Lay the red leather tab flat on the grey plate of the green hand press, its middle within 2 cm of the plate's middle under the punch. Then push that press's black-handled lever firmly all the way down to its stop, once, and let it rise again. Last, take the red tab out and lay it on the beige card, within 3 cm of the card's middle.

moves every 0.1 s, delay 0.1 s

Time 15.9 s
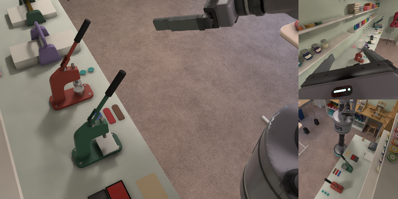C549 R508582392416536541540488591110e630522334

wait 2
R499501500502499498500
R498503501506497496500
R496505503510495493500
R495507504514493490500
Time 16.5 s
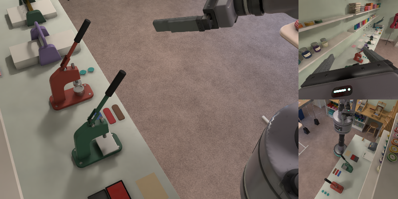C549 R508583392417537541536481591110e629522334

R494508505518490487500
R494510506522488484500
R493513507525486482500
R492515509527484480500
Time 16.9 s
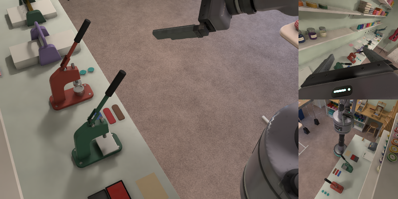C549 R505586395419544539514449585110e623520337

R492517512530482477500
R493519514533479475500
R494520516535476473500
R496522518536474472500
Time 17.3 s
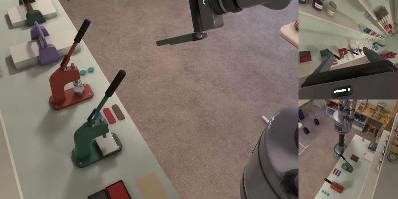C549 R502594400425554539467420550110e613519342

R497524521537472470500
R498524524537469468500
R499525527537467467500
R501525529536465465500
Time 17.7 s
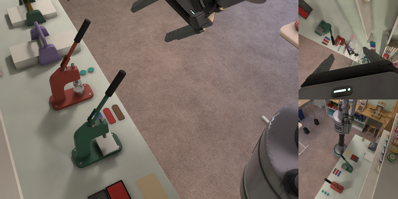C549 R500605410436565541424438480110e600519349

R503524532535464464500
R505524534534463463500
R506523535533462463500
R507522536531461462500
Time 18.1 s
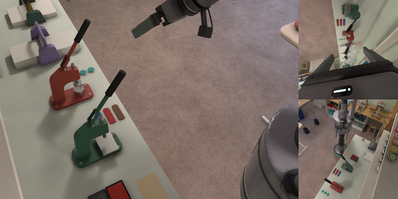C549 R502617423452575546438507422110e588521357

R507521536529462462500
R508520536527463462500
R508519536525463463500
R508517535523465463500
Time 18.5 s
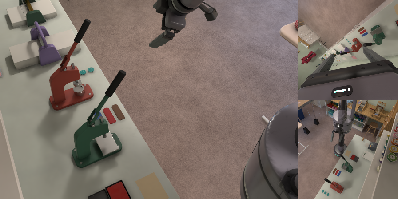C549 R505627439467578553510559420110e578526366

R508515534521467464500
R507513531518469466500
R507512529516472468500
R506511527514474471500
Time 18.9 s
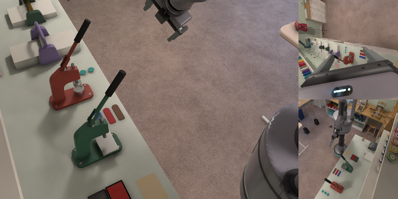C549 R508634453480576561575552459110e570532374

R505509524512477473500
R505508521511480476500
R504506518509483479500
R503504515507486483500
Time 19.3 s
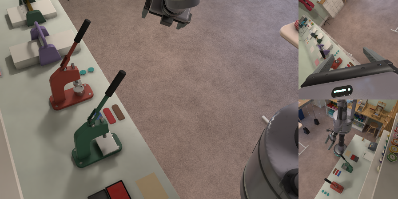C549 R511638464488572568598521496110e566537379

R502504511506489487500
R502503508504492490500
R501501505502496494500
R500500502501499498500
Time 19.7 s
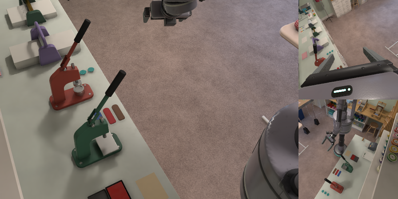C549 R512639468491570571599501512110e564539381

R500500500501500500500
hold
R500500500500500500500
hold
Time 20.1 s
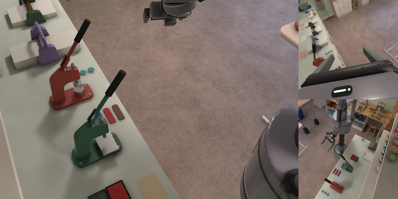C549 R512639468491569571599500513110e564539381

R500502500
R501504500e500504500
R501507500e501508500
R500511500e501511500
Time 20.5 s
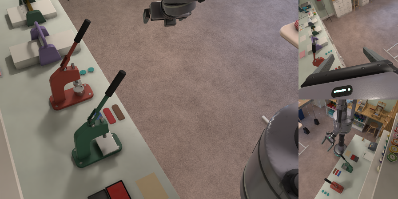C549 R512641468491570571599500513110e564541381

R500514500e500515500
R500518500e500518500
R500521500e500520500
R500524500e499522501
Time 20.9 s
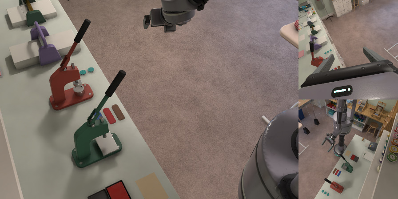C549 R512648468491570571599500513110e564549381

R500526500e498523502
R500523500e499522501
R500521500e500521500
R500520500e500521500
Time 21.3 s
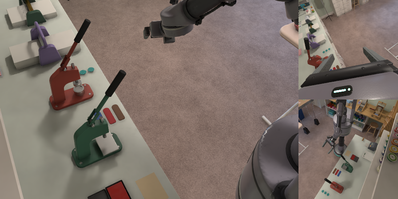C549 R512658468491570571599500513110e563558382

R500520500e500521500
R500521500e500521500
R500521500e500521500
R500522500e500521500
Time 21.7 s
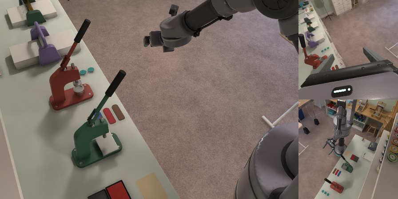C549 R512668468491570571599500513110e563568382

R500520500e500521500
R500521500e500521500
R500520500e500521500
R500522500e500521500
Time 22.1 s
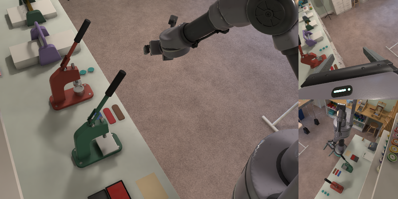C549 R512677468491570571599500513110e563577382

R500521500e500521500
R500520500e500520500
R500519500e500519500
R500519500e500519500
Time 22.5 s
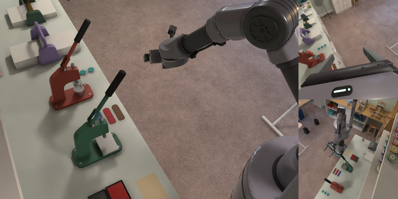C549 R512686468491569571599500513110e563586382

R500519500e500520500
R500519500e501520499
R500521500e500521500
R500522500e499521500
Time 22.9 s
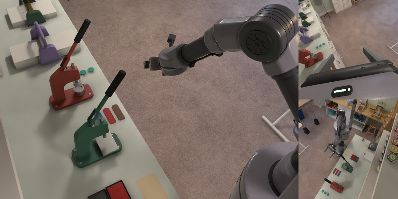C549 R512694468491569571599500513110e563595382

R500521500e500520500
R500520500e500520500
R500519500e501520500
R500521500e500521500
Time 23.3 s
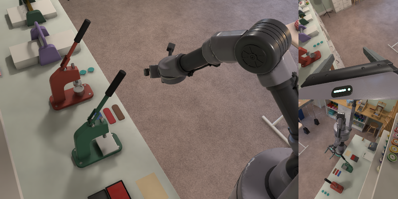C549 R512704468491570571599500513110e563604382

R500521500e500521500
R500521500e500521500
R500521500e500521500
R500521500e500521500
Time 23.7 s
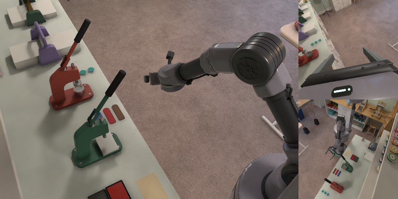C549 R512713468491570571599500513110e563613382

R500520500e500520500
R500520500e500519500
R500518500e500519500
R500518500e501519499
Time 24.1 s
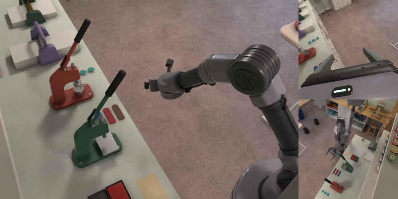C549 R512722468491570571599500513110e563622382

R500517500e502519499
R500514500e502517498
R500510500e502512499
R500507500e500507500
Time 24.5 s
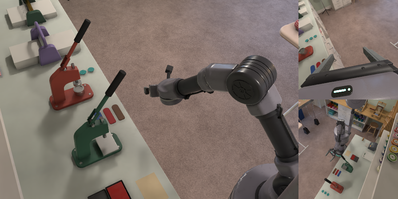C549 R512728469491569571599500513110e564629381

R500504500e500503500
hold
hold
hold
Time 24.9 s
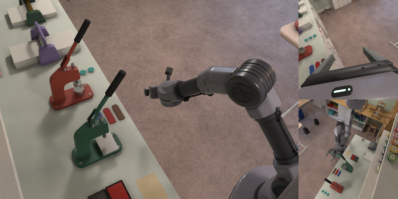C549 R512729468491569571599500513110e564629381

R493507497500498500460
R484514494501495500460
R473522491502491501460
R465528489502489501460
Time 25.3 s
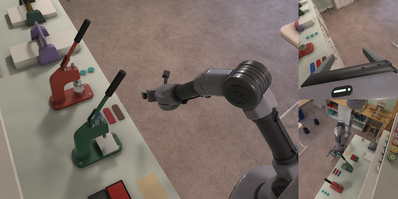C549 R505735466486568571598500520085e560633382

R462532487502487501460
R460533486503486501465
R461532486503487502500
R464529487502488502500
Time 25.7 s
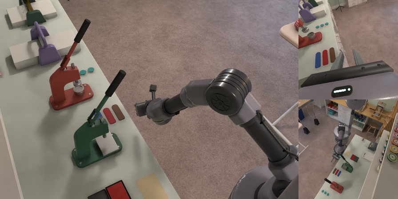C549 R489749461472566570593499537035e550643384

R473522490501491501500
R481514493501493501500
R490506496
R497502499
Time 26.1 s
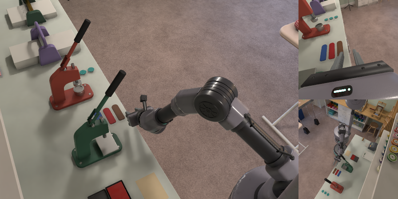C549 R480756458465565568589499546035e546649385

hold
hold
hold
R491500504
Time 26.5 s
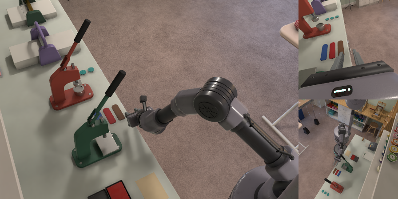C549 R480756458465564568589500546035e546649385

R482502509501500501500
R472504514
R464503518502500501500
R460503520
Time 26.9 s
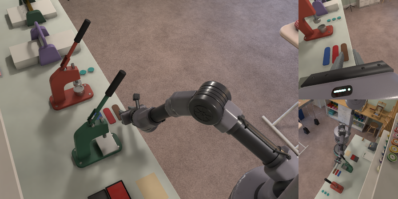C549 R469757464465563569589500546035e541658387

R458504520502499501500
R459505519502499502500
R462507518502499502500
R471511513
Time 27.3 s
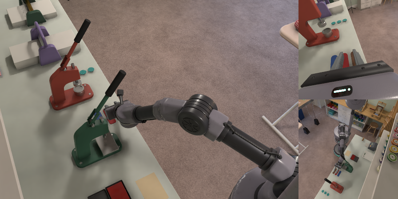C549 R453760473464562570589500546035e535677389

R481514508
R490512505
R496509501
R501505496
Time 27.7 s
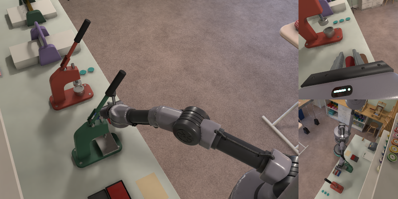C549 R448765475463561570589500546035e534688390

R505502491500500500500
R509500484498500499500
R512501479496500498500
R511501480496500498500
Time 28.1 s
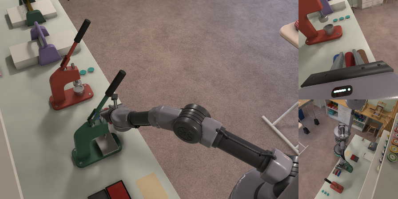C549 R451765469463562569588500547035e534680388

R510501483496500497500
R507501489
hold
hold
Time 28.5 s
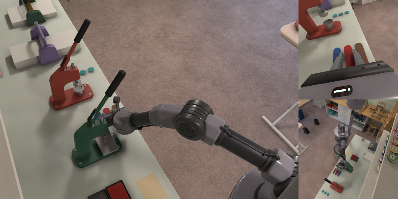C549 R453765464465565567588500547035e534675386

R500500501500500500483
hold
R500500500
hold
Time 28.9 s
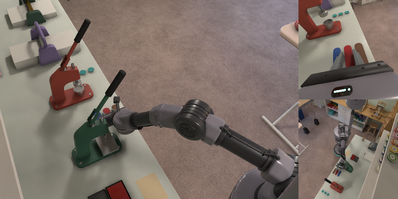C549 R453765464465565567588500547031e534675386

hold
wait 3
R502493501
R506485502
R515479502
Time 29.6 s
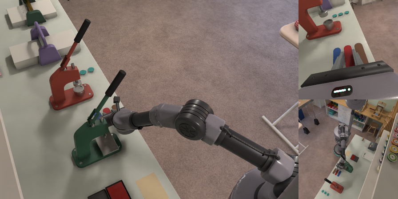C549 R453764464465565567588500547031e534674386

R522478498
R525480488
R524485477499501499500
R523490465
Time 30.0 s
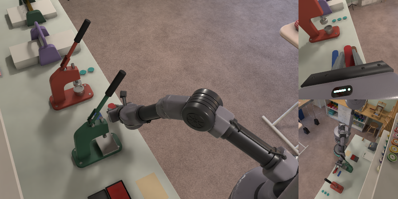C549 R463754461464565567588500547031e540657384

R523493456
R520494451
R515496448500501499500
R504498447
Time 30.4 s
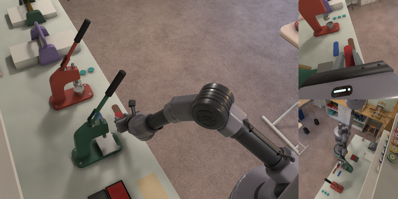C549 R471751442464565567588501547031e543645373

R493499449
R483500453
R477501460
R478502471
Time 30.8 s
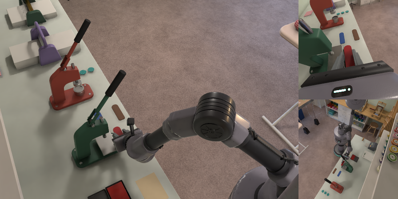C549 R467750421465565567589500546031e539645361

R484501481
R492500491
hold
R499500500
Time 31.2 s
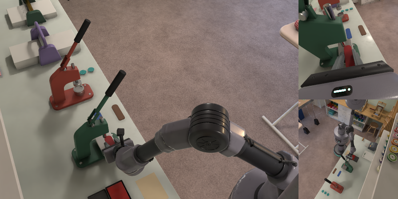C549 R461750414465566567589500546031e537646358

hold
R499501501
R494502507
R489503513
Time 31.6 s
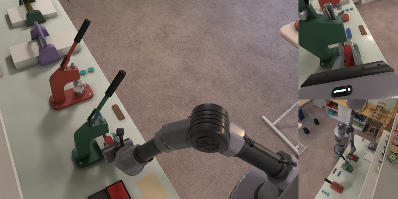C549 R460751415465566567589500546031e536647359

R486504516
R486505516
R490505512
R495506507500500501515
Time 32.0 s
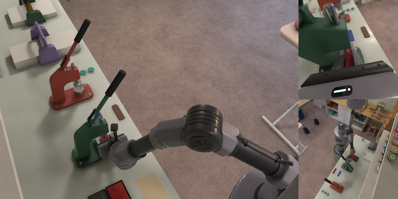C549 R455753421466566567589500546031e534652362

R498504502
hold
hold
R500500500
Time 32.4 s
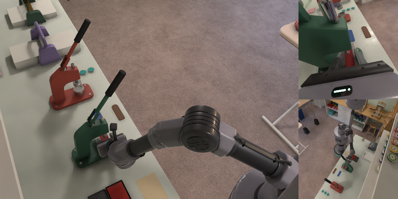C549 R454754422465566567589500546046e533654363

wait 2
R504494493500501501500
R509488485500502501500
R514481478500504502500
R517474476500506503506
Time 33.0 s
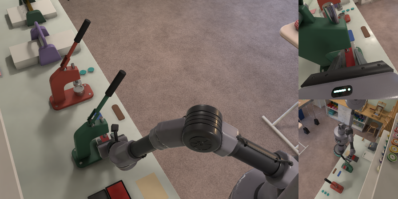C549 R457750418466565568590502544046e536648359

R516466481500508505500
R513460490500511506500
R510454498500514507500
R509449503500515508500
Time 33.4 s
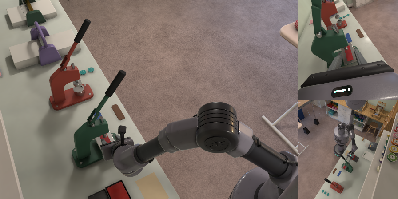C549 R463735411469562572594510532052e543638353

R509447505500516509500
R509446505500516509500
R508446505500516509500
R508446504500516509500
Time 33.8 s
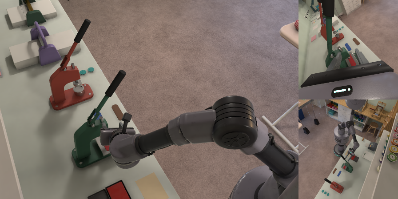C549 R466715413476559577597522513052e549631352

R509446504500516509500
R509447505501516510500
R508450508501516509500
R507454511500515508500
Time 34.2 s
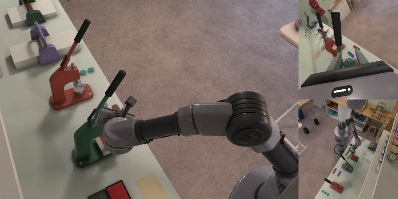C549 R470689415487556582592537489052e555626351

R506466518500513507500
R505478524501510506500
R502492531501507504500
R500502534501504503500
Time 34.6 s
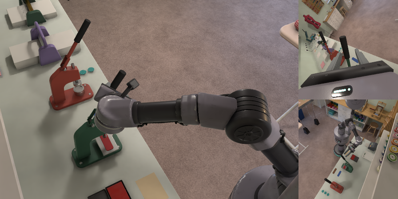C549 R473676423495556583585546474052e553628354

R499507529
R500507520
R500504509
hold
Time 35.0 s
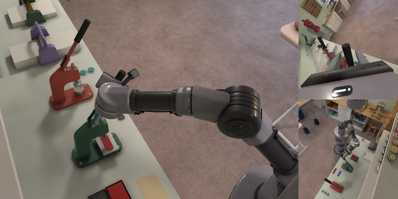C549 R473679434497555583583548472052e552630358

hold
R500500500500500500460
R500500500500501500460
R500500500500500500460
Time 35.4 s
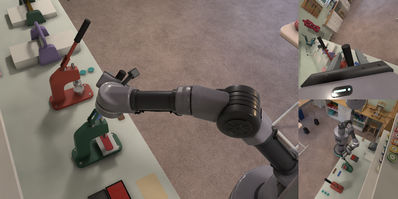C549 R473679434497555583583548471052e551630358

hold
R500500500500500500464
hold
hold
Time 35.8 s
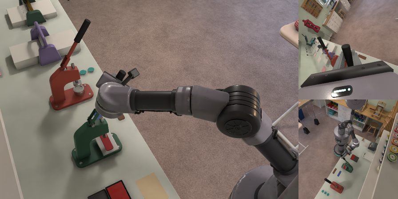C549 R473679434497555583583548472026e552630358

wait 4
R503503502498500503500
R506508504497500506500
R510512506495500509500
R512515507494501510500
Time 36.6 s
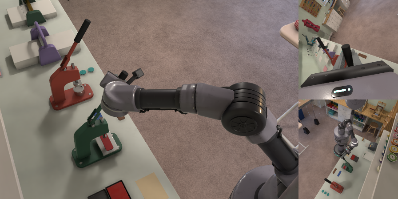C549 R475681435492557582580552471026e554628359

R512517507493501510500
R512519507493501510500
R511519506493501511500
R510520506493502510500
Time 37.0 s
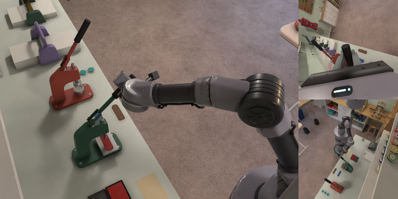C549 R480688438481562576570563466026e563622360

R509520505493502510500
R508521505493501510500
R507521504493501510500
R506521504493501510500
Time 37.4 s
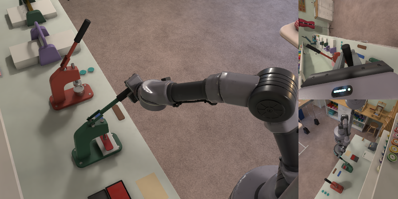C549 R484698440468565569556572459026e570619362

R504519503494501509500
R503516502495501507500
R502514502496501505500
R502513502496501504500
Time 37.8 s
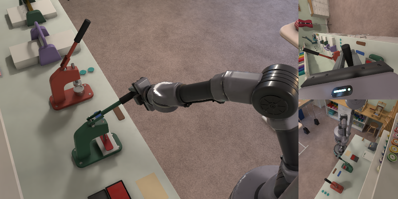C549 R486704441460564565547576455026e572618364

R502514502496502504500
R502514501495502504500
R501515501495501505500
R501515501495501505500
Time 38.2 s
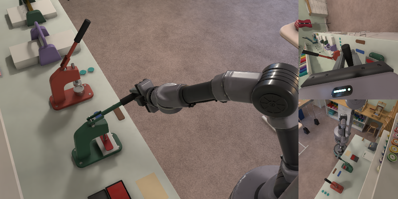C549 R486707441455563563542577452026e573618365

R501515501495501503500
R500507500498501503500
hold
hold
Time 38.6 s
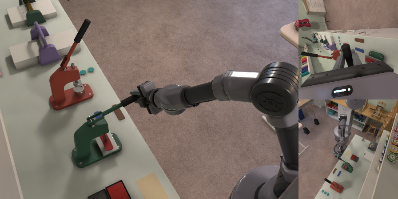C549 R486709441453563562539578451026e573619366

R501508500
hold
hold
R500502501499502498500
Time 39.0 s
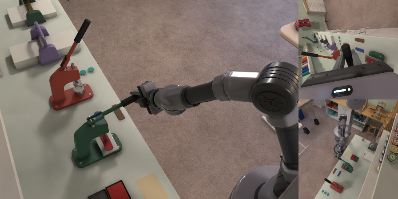C549 R486709441452563562539578451026e573619366

R500497500501502495500
R498487500504501492500
R496478499506501489500
R495476498507500488500
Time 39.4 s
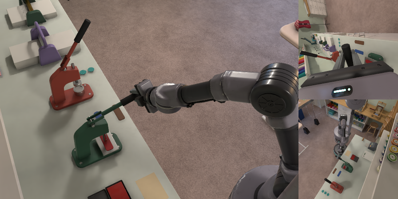C549 R486706441460566564546575452026e572619365

R494476498507500488500
R492476497507500488500
R491477497508499488500
R490478496507499488500
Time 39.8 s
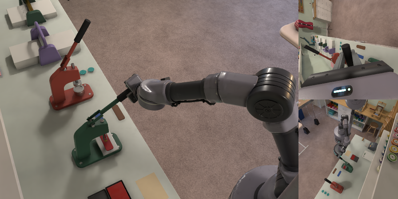C549 R483694439476565572563567460026e568620361

R489478496507499488500
R488479495507500488500
R488480495508500489500
R487482495507499489500
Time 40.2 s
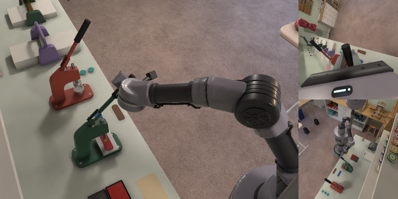C549 R478685437489561578575557466026e560624360

R487483495507499490500
R490487496505499492500
R493492498503499495526
R497496499
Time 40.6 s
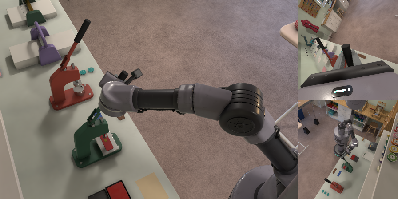C549 R474680434496556582582549470026e552629359

hold
hold
hold
hold
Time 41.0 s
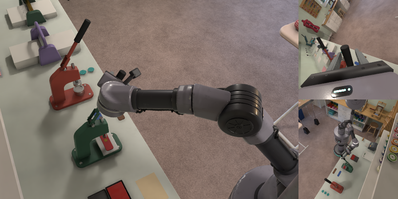C549 R473679434496556583582549471052e553629359

hold
R500495491
R500491481501500499500
R500491471501499498500
R499495467500497497500
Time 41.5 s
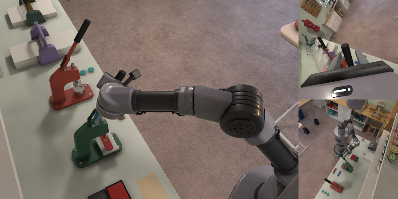C549 R473677431496556583583549472052e553628357

R497506469500494495500
R496517475500492494500
R494532482500489492500
R492544488500487491500
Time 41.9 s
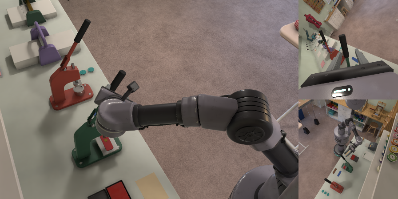C549 R472681417491555583589542481052e555627351

R491550493500485491500
R491552495500485491500
R493553496499485490500
R492553496499485490500
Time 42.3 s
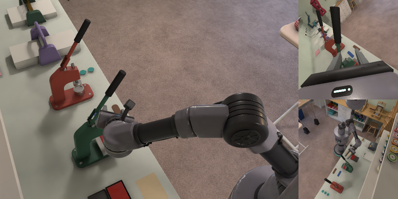C549 R468703414482557580596528501052e550630351

R492553496499484491500
R492553495499484491500
R492553495499485491500
R491553496499485491500
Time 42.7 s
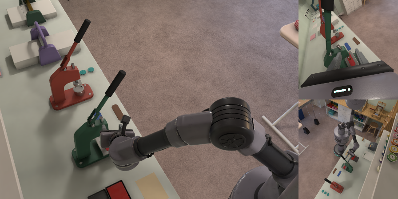C549 R464726412473560575596514523052e544637353

R490548500499485491500
R490541504500486492500
R491530506500489495500
R492519507499493497500
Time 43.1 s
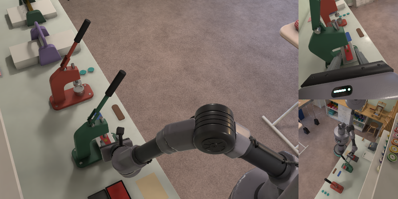C549 R460746412467564569591501542052e537646356

R495508505
R498502502
R500500500500499500500
hold
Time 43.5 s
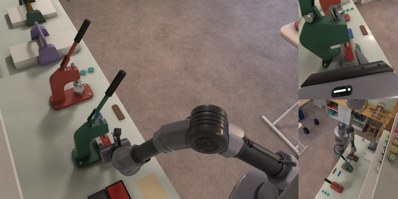C549 R459749414466566567589500546052e536647358

R499500502
R496504506
R494509510
R495511509
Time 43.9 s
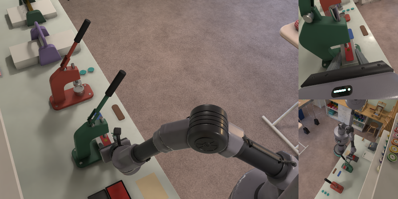C549 R458751415465566567589500546052e535649359

R497509506
R499505503
hold
hold
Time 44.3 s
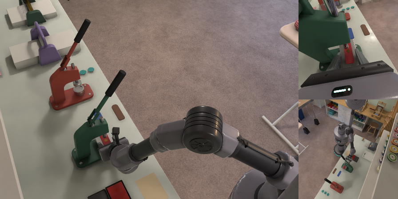C549 R457754418465566567589500546052e534652361

R500500499500501500466
hold
hold
hold
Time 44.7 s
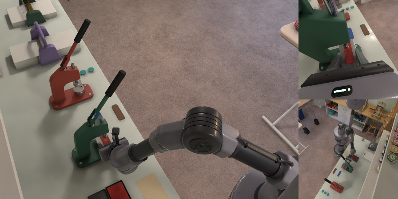C549 R456754418466566567589500545050e534652360

hold
hold
hold
hold
R502493496
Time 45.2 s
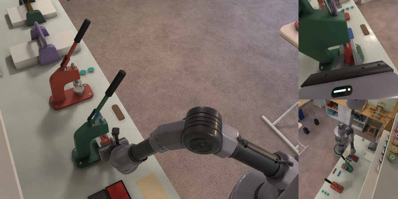C549 R457754418466566567589500545031e534652360

R506488491
R513489484
R519493477
R526496470
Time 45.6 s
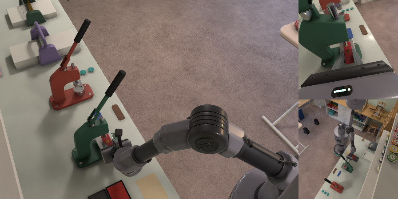C549 R461750411465565567589501546031e537645356

R533498465
R537501463
R538505464500500499500
R539509465
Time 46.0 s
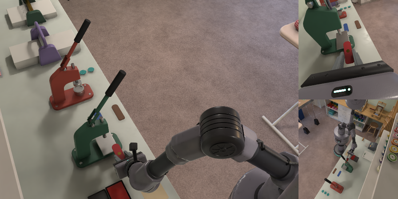C549 R476750395464565567589501546031e543637347

R539512466
R539512466
R539512467
R537512469
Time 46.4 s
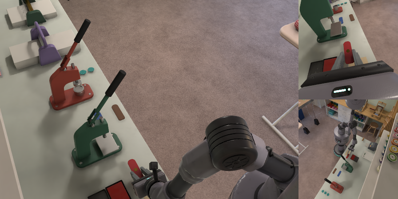C549 R493754380464565567589501546031e545635337

R533511472
R525509478
R517506486
R509504493
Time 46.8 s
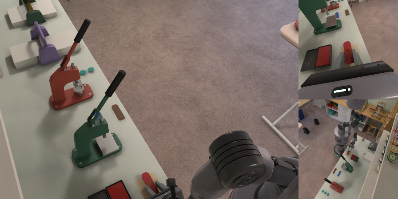C549 R504758370465565567589500546031e546636329

R503502498
hold
hold
R500507500
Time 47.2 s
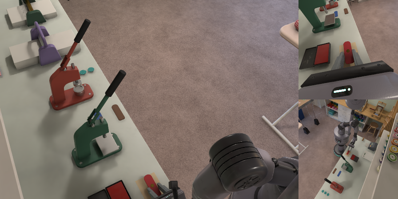C549 R504758369465566567589500546031e546636328

R500515500
R500516500
R500513499500499500517
R500508499
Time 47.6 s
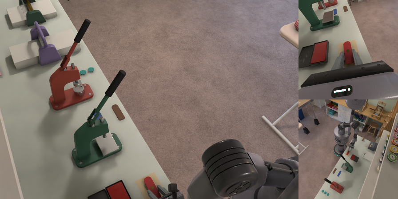C549 R505764369465565567589500546031e542641327

hold
R500500500
hold
hold
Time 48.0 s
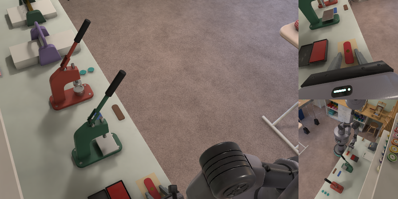C549 R504765369465565567589500546048e541642327

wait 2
R500492500
R500482499500500500532
R502471498
R503463496
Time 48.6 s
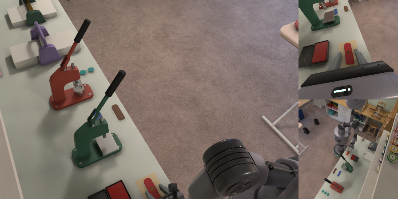C549 R505760369465566567588500547048e547635328

R503461495
R503463494
R503471495500501500500
R502481497
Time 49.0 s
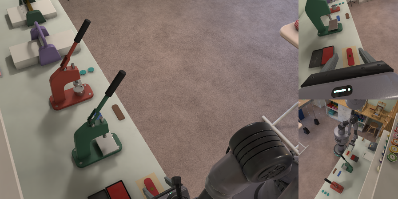C549 R506743366465566566588500547080e560624330

R500491499
hold
hold
hold
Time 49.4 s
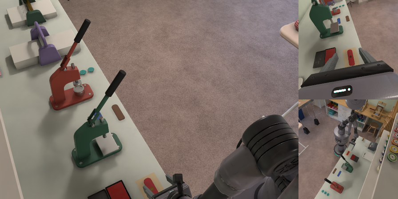C549 R506740366465566567589500546080e562623330

hold
hold
hold
hold
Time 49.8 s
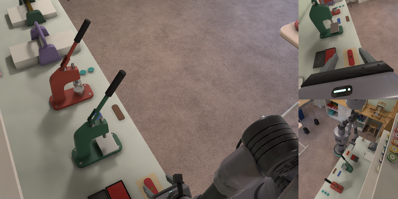C549 R506740366465566567589500546080e562623330

hold
hold
hold
hold
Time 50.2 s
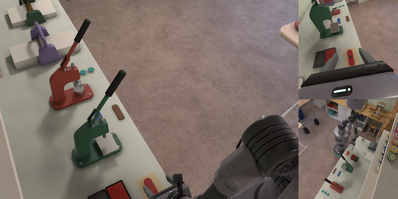C549 R506740366465566567589500546080e562623330

done
